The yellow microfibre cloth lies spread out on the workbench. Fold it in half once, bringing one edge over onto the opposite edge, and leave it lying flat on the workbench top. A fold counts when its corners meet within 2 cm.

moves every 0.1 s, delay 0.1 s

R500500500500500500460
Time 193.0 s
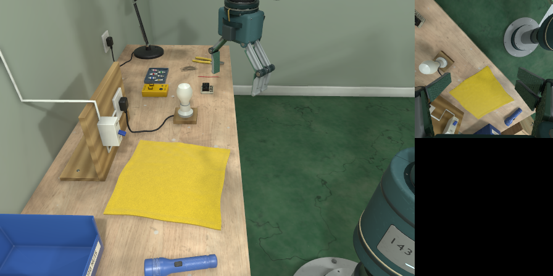C539 R524606450500600500569500428164e640448382

R496506495500505500460
R489517487500514500460
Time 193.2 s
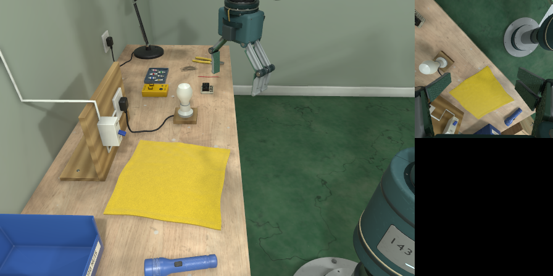C539 R524606450500600500568500427164e640448382

R484530482500521500500
R484542481500525500460
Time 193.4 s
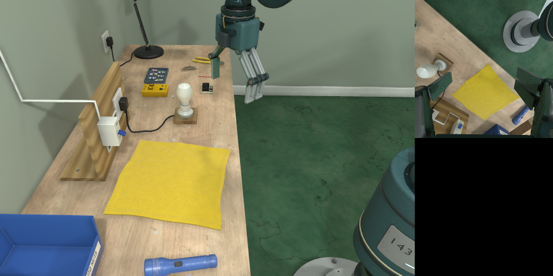C539 R521611446500600501558500418152e637448383

R487550485499527500460
R491553489499528500460
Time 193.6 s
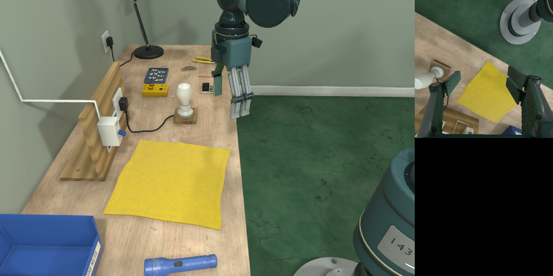C539 R518622442500600501540501408124e630449386

R494549494499528501460
R497541496499528501460
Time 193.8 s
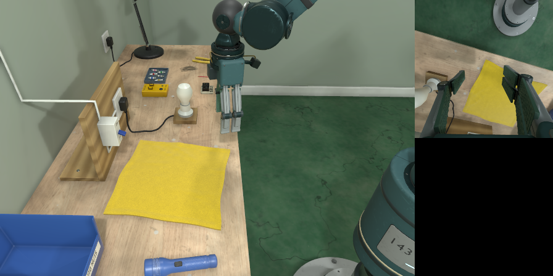C539 R516634440500600501518501402093e619452390

R499532498498523500460
R499524499499515500468
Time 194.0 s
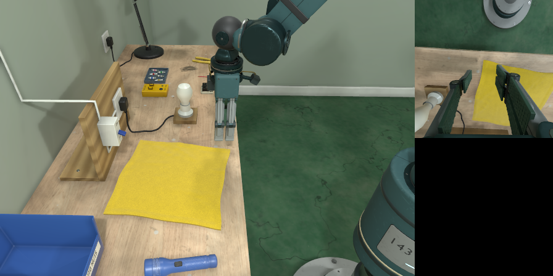C539 R515643439500600501497501400058e611455394

R500514500499508500500
R500505500
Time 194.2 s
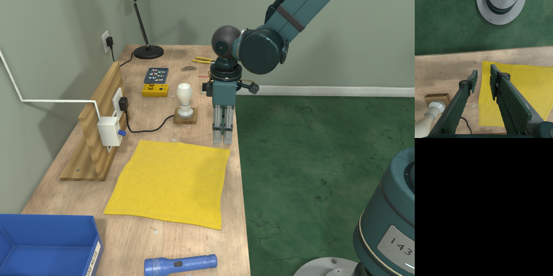C539 R515648439500600501487501401035e606457396

hold
hold
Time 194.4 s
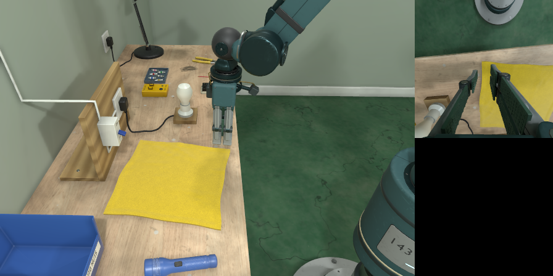C539 R515648439500600500486500401035e605457397

R500502500
R500512498
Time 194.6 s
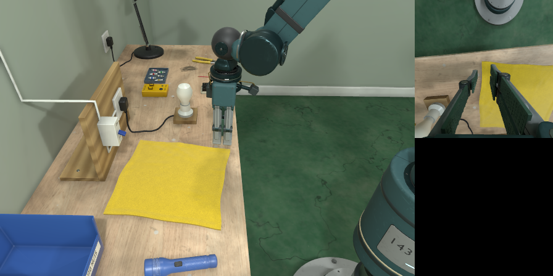C539 R515648439500600500486500401035e605457397

R499522496
R499523497
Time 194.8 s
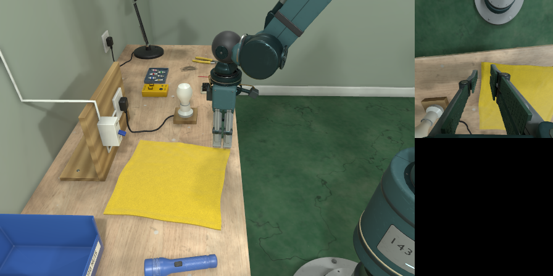C539 R515652439499600500486500401035e603458398

R500519498
R500513499
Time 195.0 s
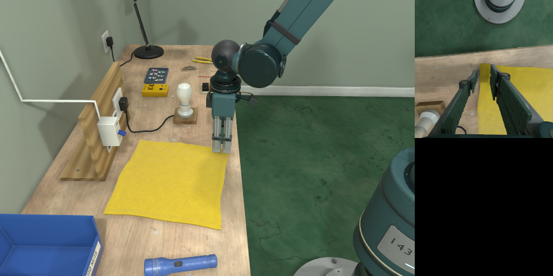C539 R515657438499600500487500401035e598461400

R500508500
R500504500
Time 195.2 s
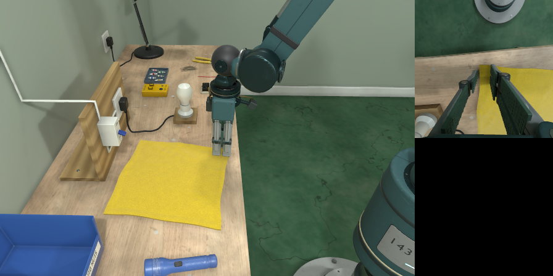C539 R515660438499600500487500401035e595462401

hold
hold
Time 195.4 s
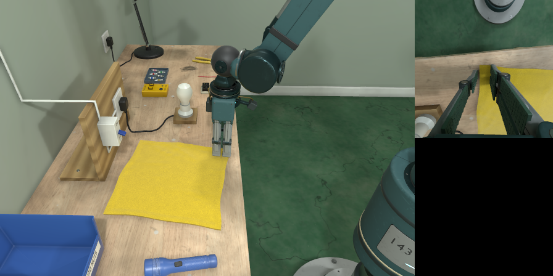C539 R515660438500600500487500401035e595462401

R500502500500500499489
R500503500501500499478
R500503498501500500500
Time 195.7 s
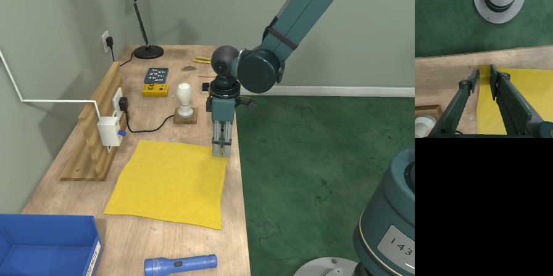C539 R515660438500600499487499401035e594463401

R500503496500500500472
R499503495
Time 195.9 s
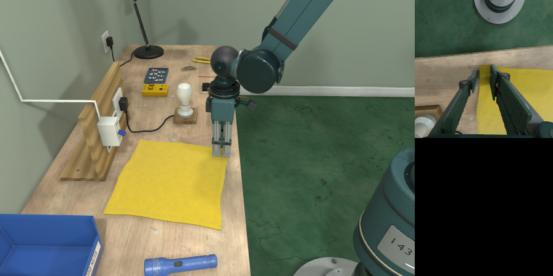C539 R515660438500600500487500401034e594463401

R499503494501500500500
R499502494
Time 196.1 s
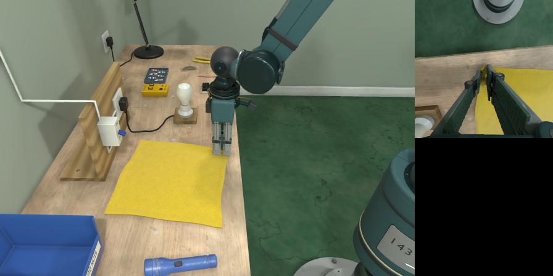C539 R515660436500600499487499401008e594463401

R499502494
hold
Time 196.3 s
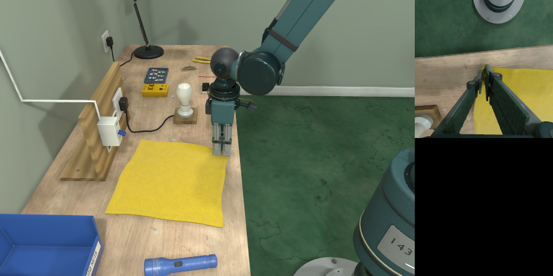C539 R514660435500600500486500401007e594462400

hold
hold
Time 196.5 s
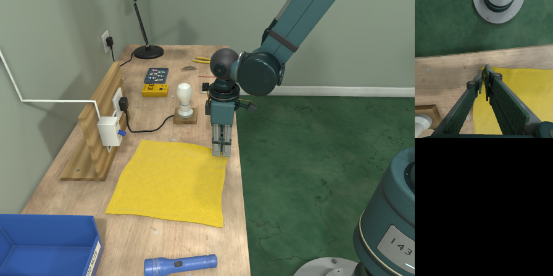C539 R514660434500600500486500401007e594462400

hold
hold
hold
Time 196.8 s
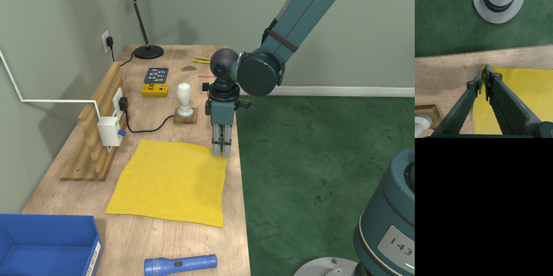C539 R514660434500600500486500401007e594462400

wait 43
R500501499
R500495497
R500488495
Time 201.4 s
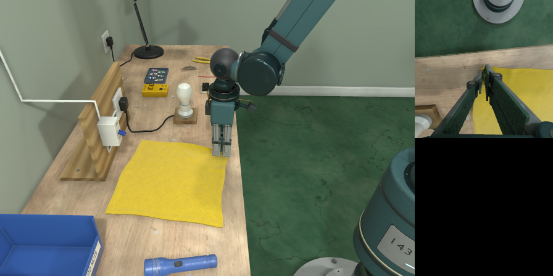C539 R514660434500600500486500401007e594462400

R499482492
R498481491
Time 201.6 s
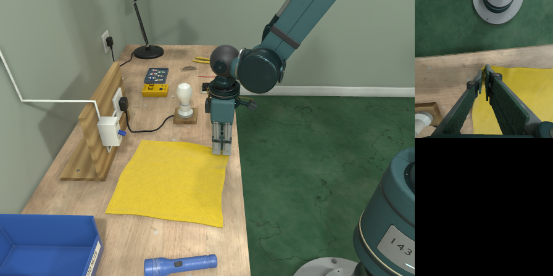C539 R514656433500600500487500401007e597461398

R500487493
hold
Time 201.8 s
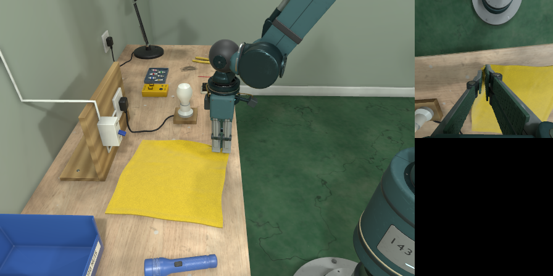C539 R514652431500600500487500401007e600459396

hold
hold
hold
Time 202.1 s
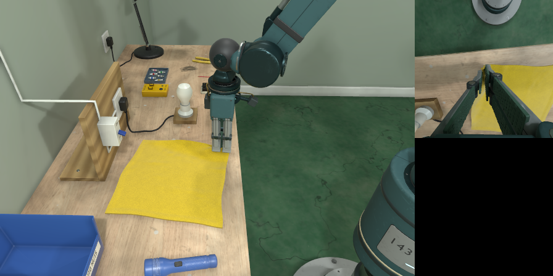C539 R514652431500600500487500401007e602458395

hold
R499488491
R498476481
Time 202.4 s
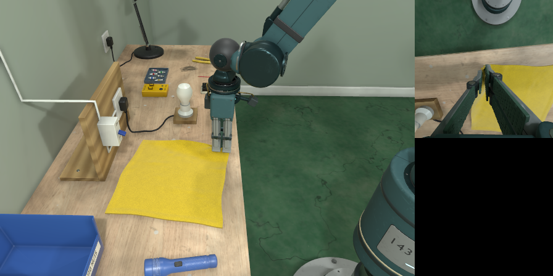C539 R514652431500600500487500401007e602458395

R498471472
R496472467
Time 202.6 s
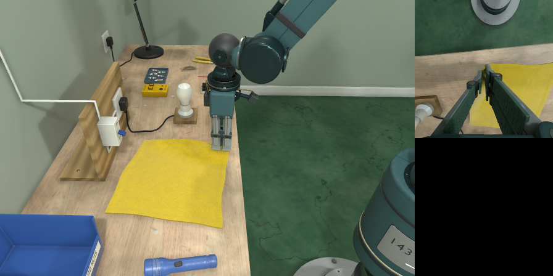C539 R514646426500600500487500401007e607456391

R497474461
R496478458
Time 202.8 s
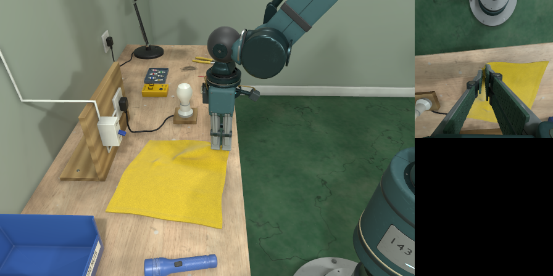C539 R513640419501600501486501401007e613453387

R496484455
R496490454
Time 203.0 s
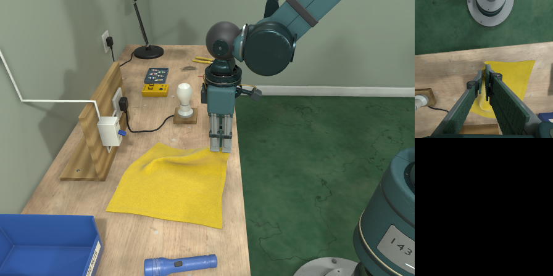C539 R512635410501600501486501401007e618452382

R496498453
R496506453
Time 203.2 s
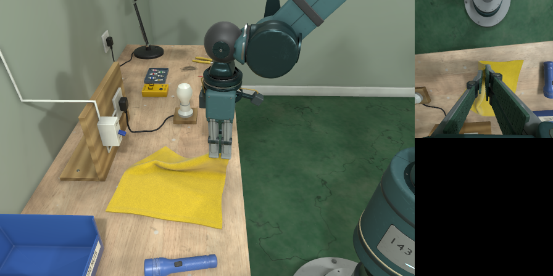C539 R511632400500600502486502401007e621451379

R495515455
R496522460
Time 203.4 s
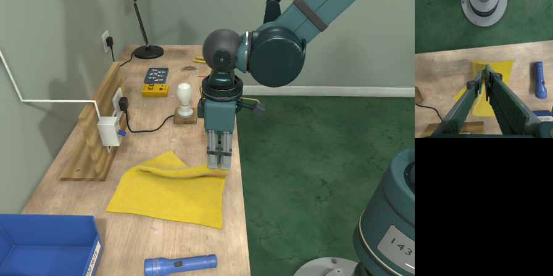C539 R510633389500600502486502401007e620451377

R497527468
R497527477
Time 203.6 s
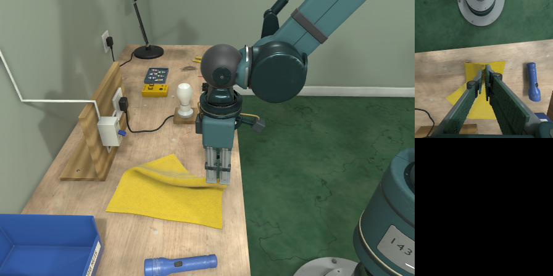C539 R509638380500600502486502401007e615452375

R498524485
R499520491
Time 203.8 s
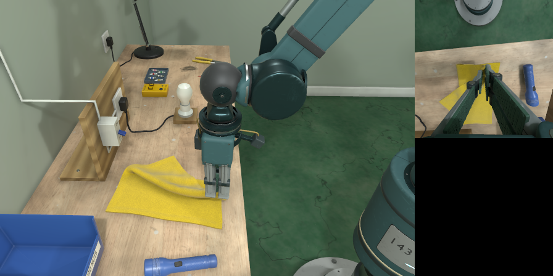C539 R509645375500600502486502401007e609454373

R500511495
R500503498
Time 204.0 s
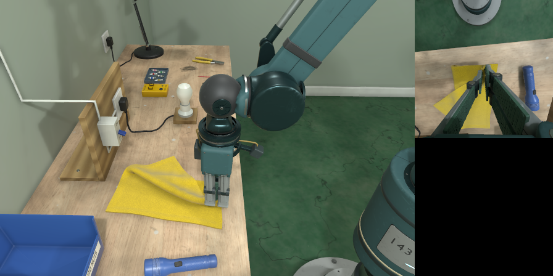C539 R509649373500600501487501401007e604456373

hold
hold
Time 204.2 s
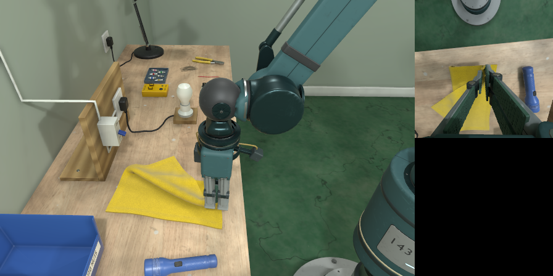C539 R509650372500600501487501401007e603456373

hold
hold
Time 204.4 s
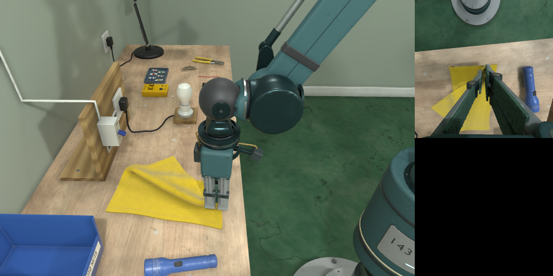C539 R509650372500600500487500401007e603456373

R499509497
R498517494
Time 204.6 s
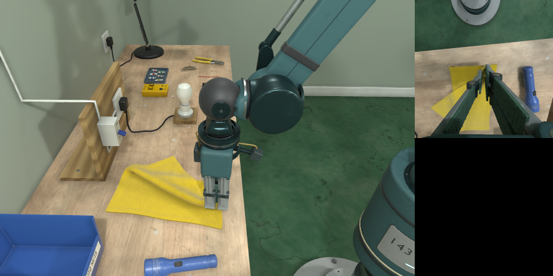C539 R509650372500600500487500401007e603456373

R498516494
R500511497500500500528
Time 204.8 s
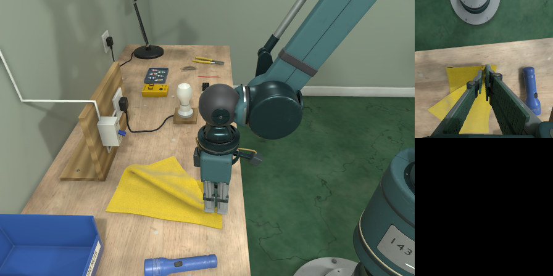C539 R508654371500600500487500401007e599458372

R500506499
hold
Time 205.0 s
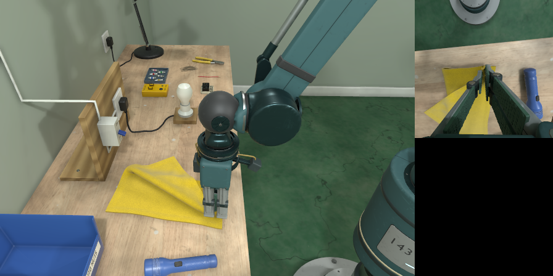C539 R508657370500600500486500401007e596459372

hold
hold
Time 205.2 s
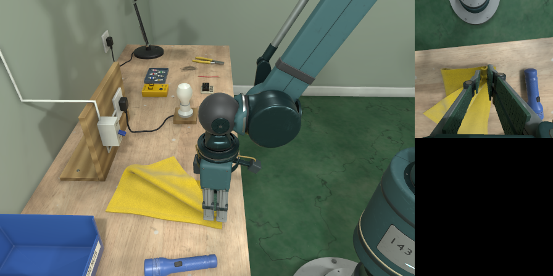C539 R508657370500600500486500401029e595459372

hold
hold
hold
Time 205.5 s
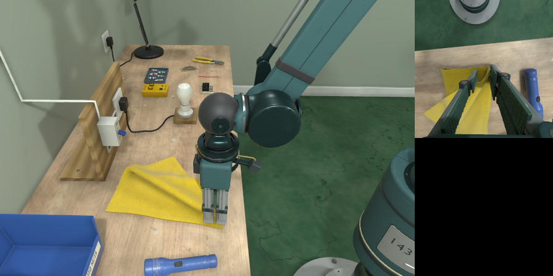C539 R508657370500600500487500401035e595459372

R498487503
R495473508500501500500
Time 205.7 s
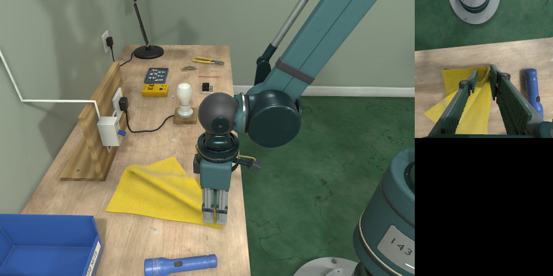C539 R508656370500600500487500401035e595459372

R489468521500506500500
R480471535500512500500
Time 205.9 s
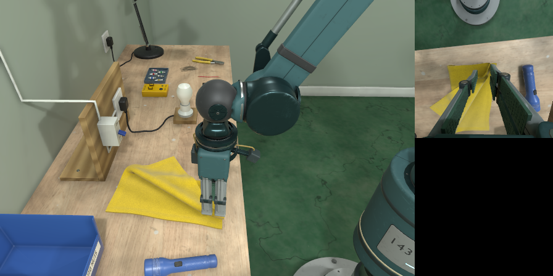C539 R507649373500600500485500401035e601457373

R474479545500517500500
R472489549500520501500
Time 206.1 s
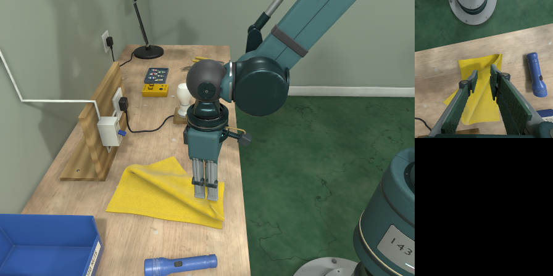C539 R502643382501600499474500403035e605455375

R471498552501522501500
R471503552502522501500
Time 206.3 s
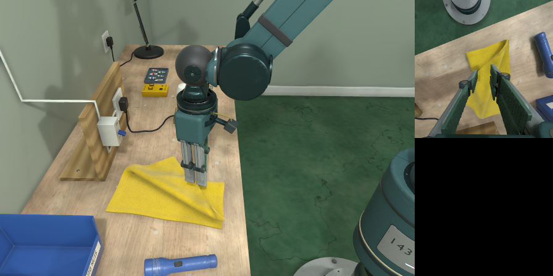C539 R495641393501600498459499409035e603456379

R470509551502522501500
R472511550502522501500
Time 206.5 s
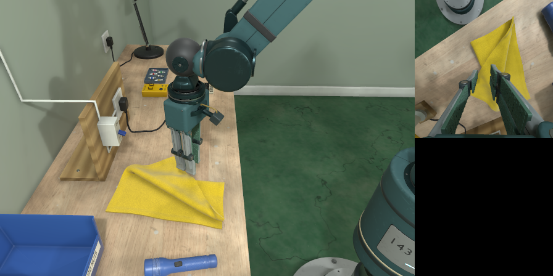C539 R489642404501600498444499417035e598459383

R475513544503522501500
R480513535503521501500
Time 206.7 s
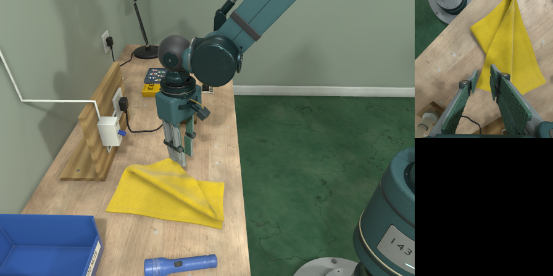C539 R483645415501600498431499428035e592462388

R485511525502519501500
R490508518502516501500
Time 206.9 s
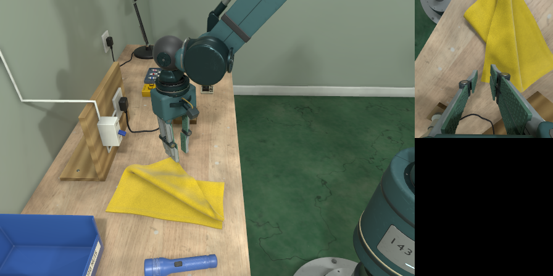C539 R479648422501600499420500440035e586465392

R495504508502509501500
hold
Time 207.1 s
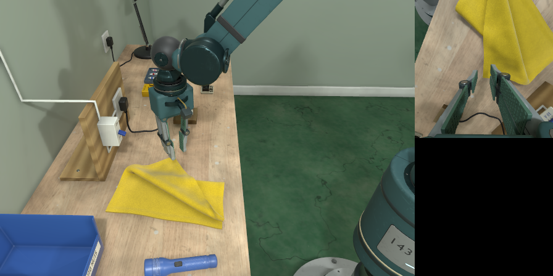C539 R477649425500600499414500449035e584467394

R500500500
hold
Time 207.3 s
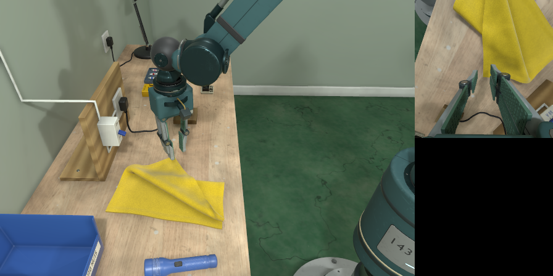C539 R477649425500600500414500449035e583467394

R500502500500500500500
R496511498
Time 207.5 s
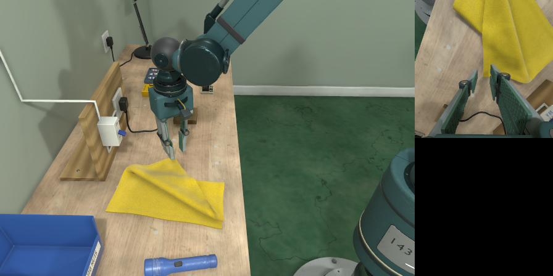C539 R477650425500600500414500449035e583467394

R492520496
R494521496500501500500
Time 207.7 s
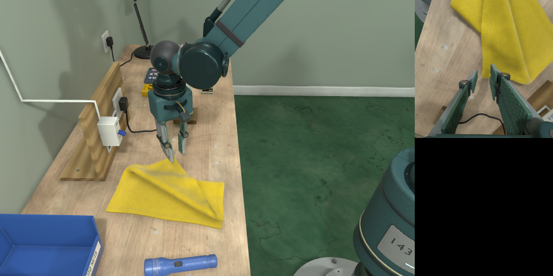C539 R476653424500600500414500449035e582468394

R498518498
R499513500
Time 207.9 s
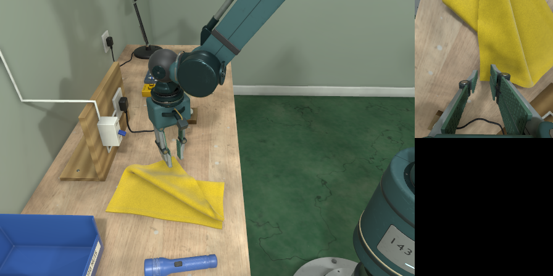C539 R475657424500600500413500450035e577471395

R499509500
hold
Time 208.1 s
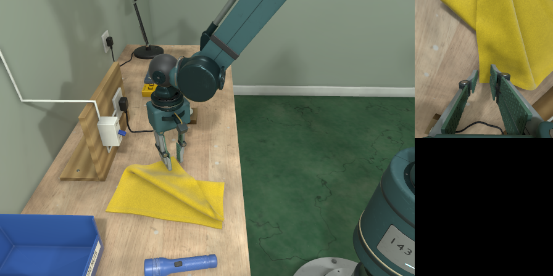C539 R475660424500600500413500450035e575472396

R500503500500500499489
hold
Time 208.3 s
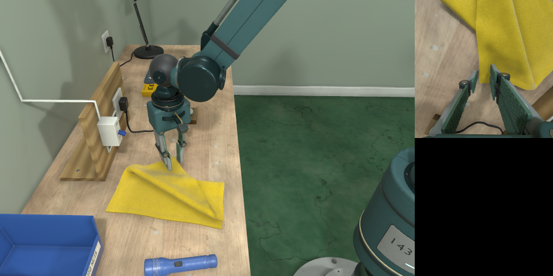C539 R475660424499600500413499450035e575472396

R500503500
hold
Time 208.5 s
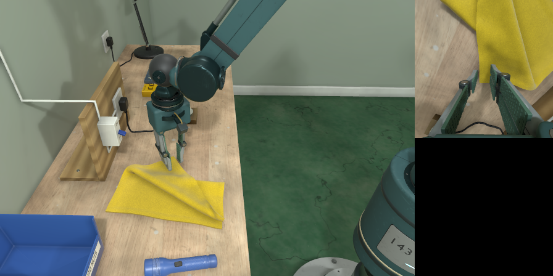C539 R475660424500600500413500450035e575472396

hold
hold
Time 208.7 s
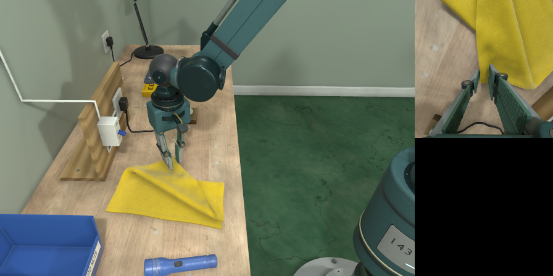C539 R475660424500600499413499450024e575472396

hold
hold
R500503500501500499490
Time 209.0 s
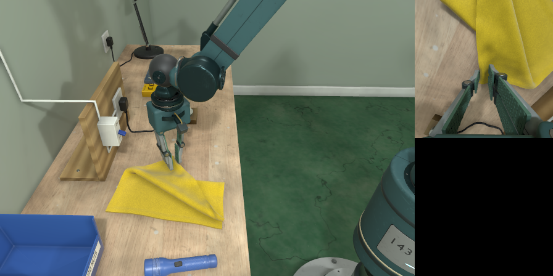C539 R475660424500600499413499450024e575472396

R498503499
R496502498500500500492
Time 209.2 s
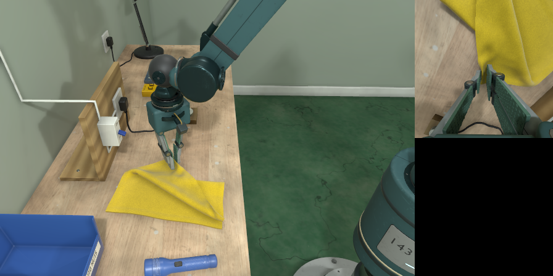C539 R474660423500600500413500450014e575472396

R495502497
R495502497
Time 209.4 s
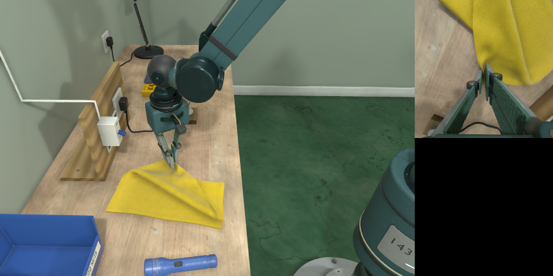C539 R473660423499600500413499450007e574473396

R494503497
R496502498
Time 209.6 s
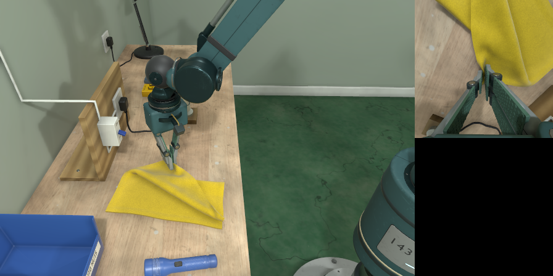C539 R472660422500600500413500450006e574473395

R498502499
R499503500500500500500
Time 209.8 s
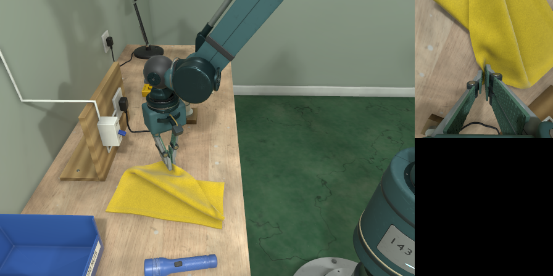C539 R472660422500600500413500450006e573473395

hold
R499502500
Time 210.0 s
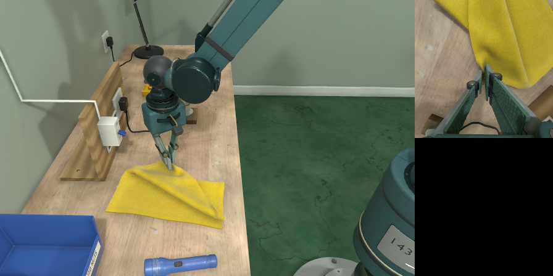C539 R472660422500600500413500450006e573473395

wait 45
R499501500
R498495498
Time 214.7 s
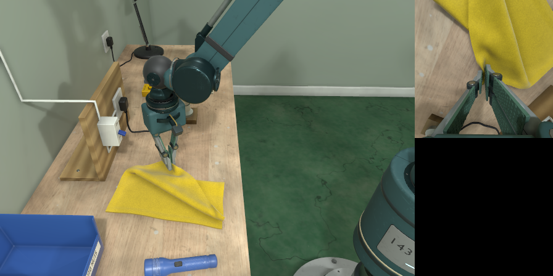C539 R472660422500600500413500450006e573473395

R497488496
R495482494
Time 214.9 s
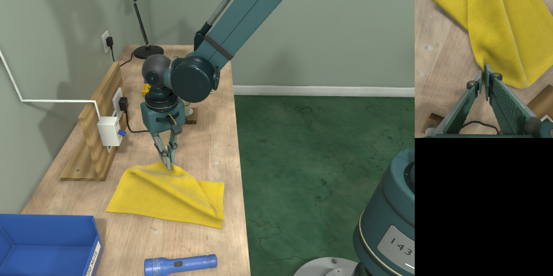C539 R471658421500600500413500450006e574473395

R494480493
R496488495
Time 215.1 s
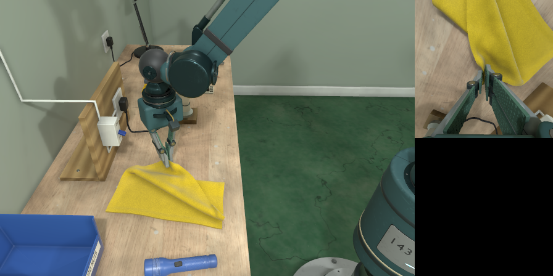C539 R470654420500600500413500450006e576471393

hold
hold
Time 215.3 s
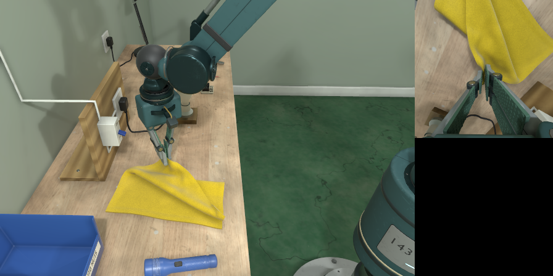C539 R469652419500600500413500450006e577470392

hold
R500499500
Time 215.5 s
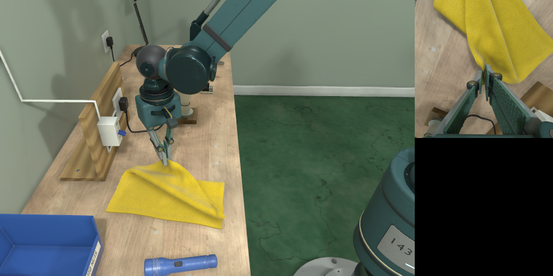C539 R469652419500600500413500450006e577470392

R498496497500498500500
R492487489500493500500
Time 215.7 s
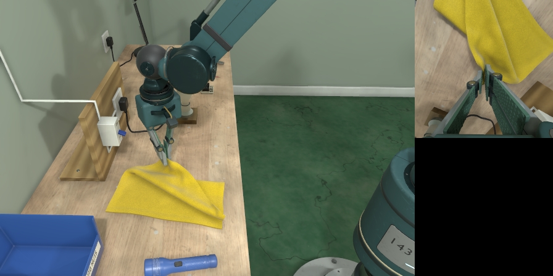C539 R469652419500600500413500450006e577470392

R485479479500487500500
R478477471500482500500
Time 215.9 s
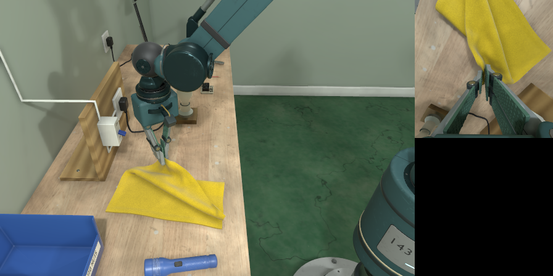C539 R466648416500600500417500444006e578469391

R473483464500480500500
R470492460500480501500
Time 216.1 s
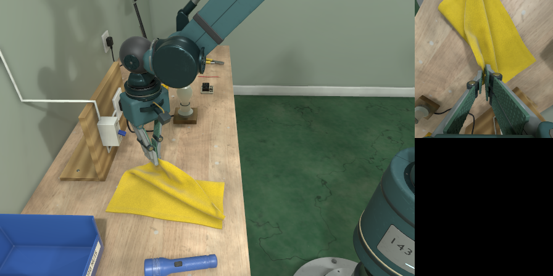C539 R461643409501600500427501432006e579469388

R469501460499479501500
R470510461499479501500
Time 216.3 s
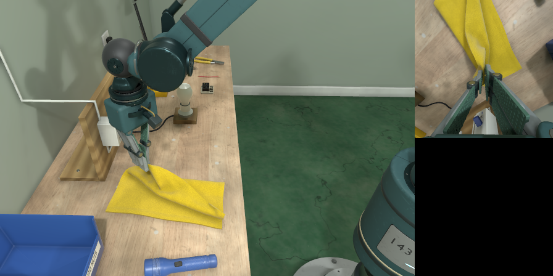C539 R454642399501600501438501421006e577470384

R472518464499479501500
R478522471499479501500
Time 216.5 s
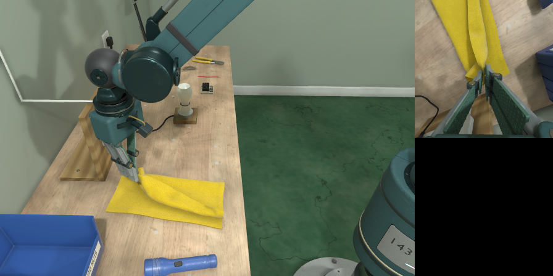C539 R448645391501600501452501412006e572473381

R484523479499480501500
R489521485499480501500
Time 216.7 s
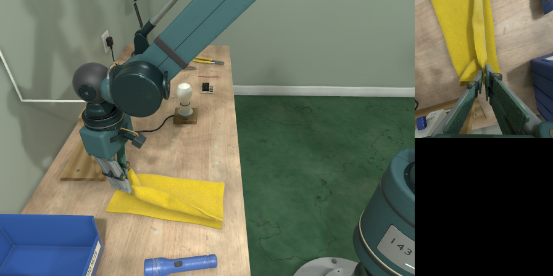C539 R444650385501600501467501406006e566477378

R492518490499483501500
R496514495499491501500
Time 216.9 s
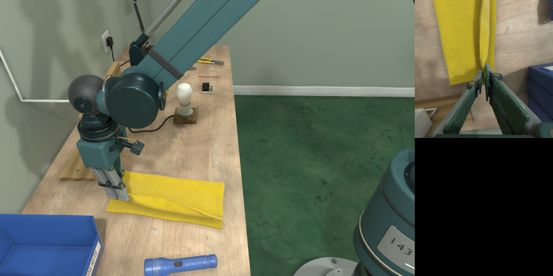C539 R441654382501600501481501402006e562480377

R498509497499497501528
R499504499
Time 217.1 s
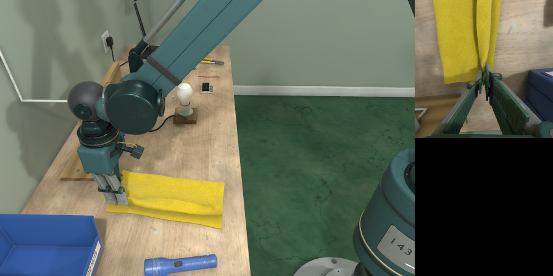C539 R441657381500600501486501401006e560482377

hold
R500500500
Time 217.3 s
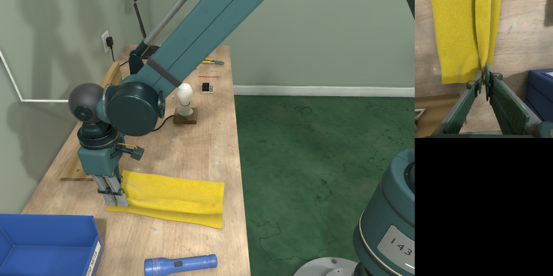C539 R440658381500600500487500401014e559482376

hold
hold
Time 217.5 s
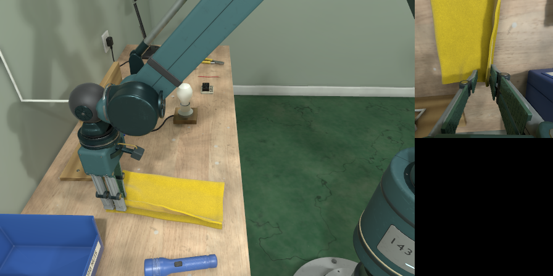C539 R440658381500600500487500401034e559482377

hold
hold
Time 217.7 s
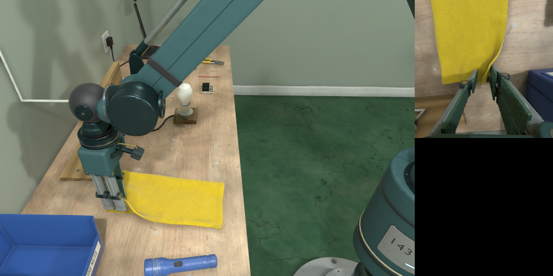C539 R440658381500600500486500401035e559482377

R501486500
R503470500
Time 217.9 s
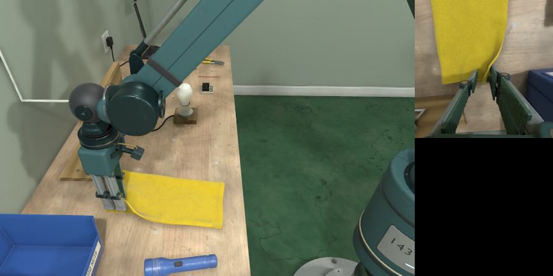C539 R440657381500600500486500401035e559482377

R510455498
R517449497500500500540
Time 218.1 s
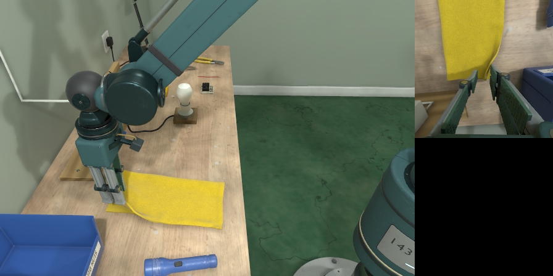C539 R442649381500600500486500401034e563479376

R528447495500500500540
R535452494500500500540
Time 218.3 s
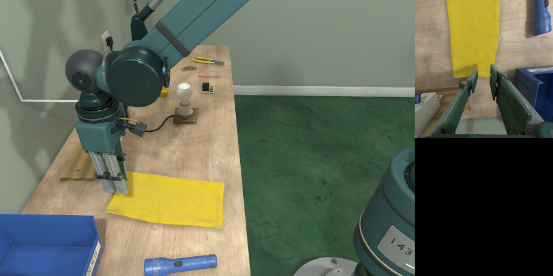C539 R446636380500600500486500401035e572472376

R543458492500500500540
R547465491500500500540
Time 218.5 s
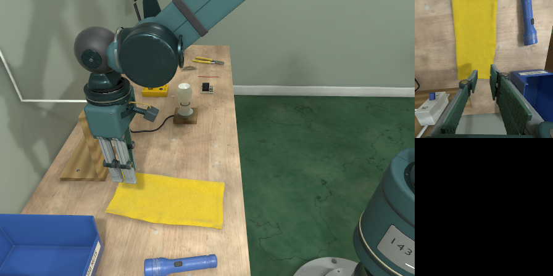C539 R455626378500600500486500401040e583465375

R545473491500500499540
R538482493500500499531
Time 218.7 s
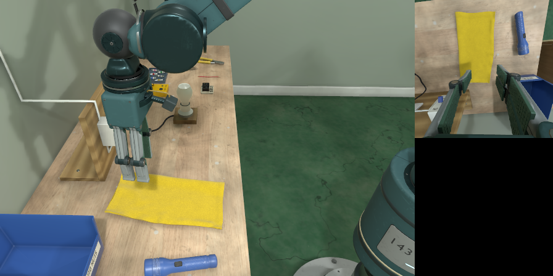C539 R465619376499600500487500401074e595459374

R521492496
R507497499
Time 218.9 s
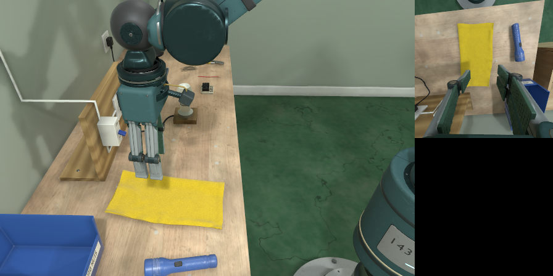C539 R473615375498600500487500401074e605455374

hold
hold
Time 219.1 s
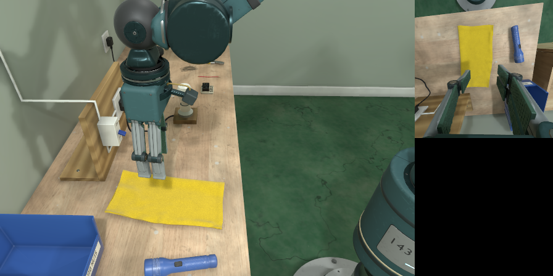C539 R473615375499600500487500401075e607455374

R500501500
hold
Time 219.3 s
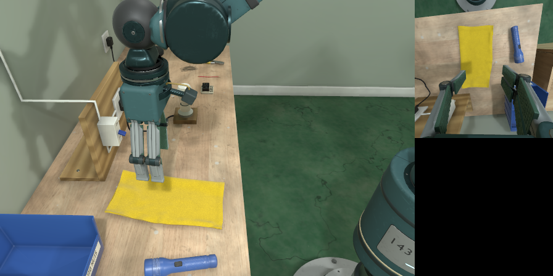C539 R473615375499600500487500401100e606455374

hold
hold
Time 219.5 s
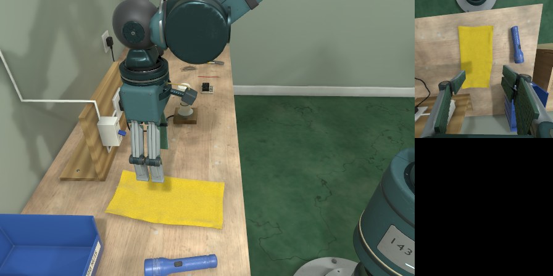C539 R473615375500600500487500401100e606455374

hold
hold
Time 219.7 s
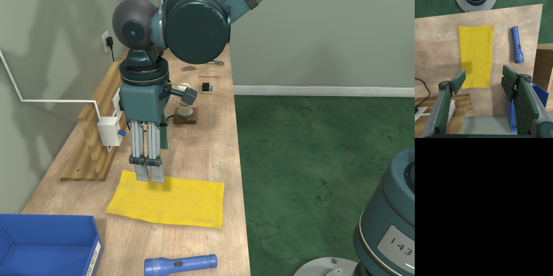C539 R473615375500600500487500401100e606455374

hold
hold
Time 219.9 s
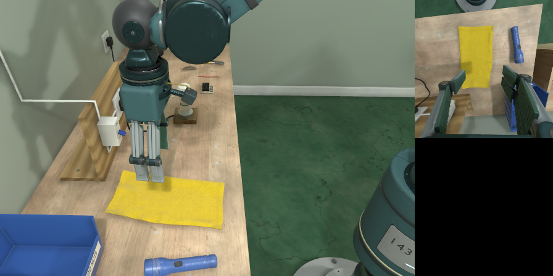C539 R473615375500600500486500401100e606455374

hold
hold
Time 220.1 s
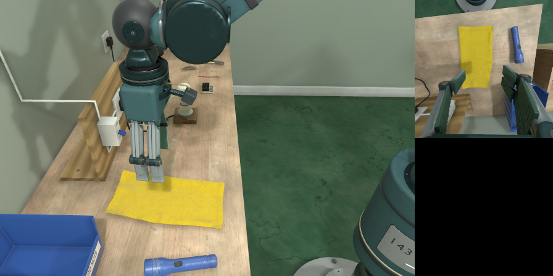C539 R473615375500600500486500401100e606455374

done
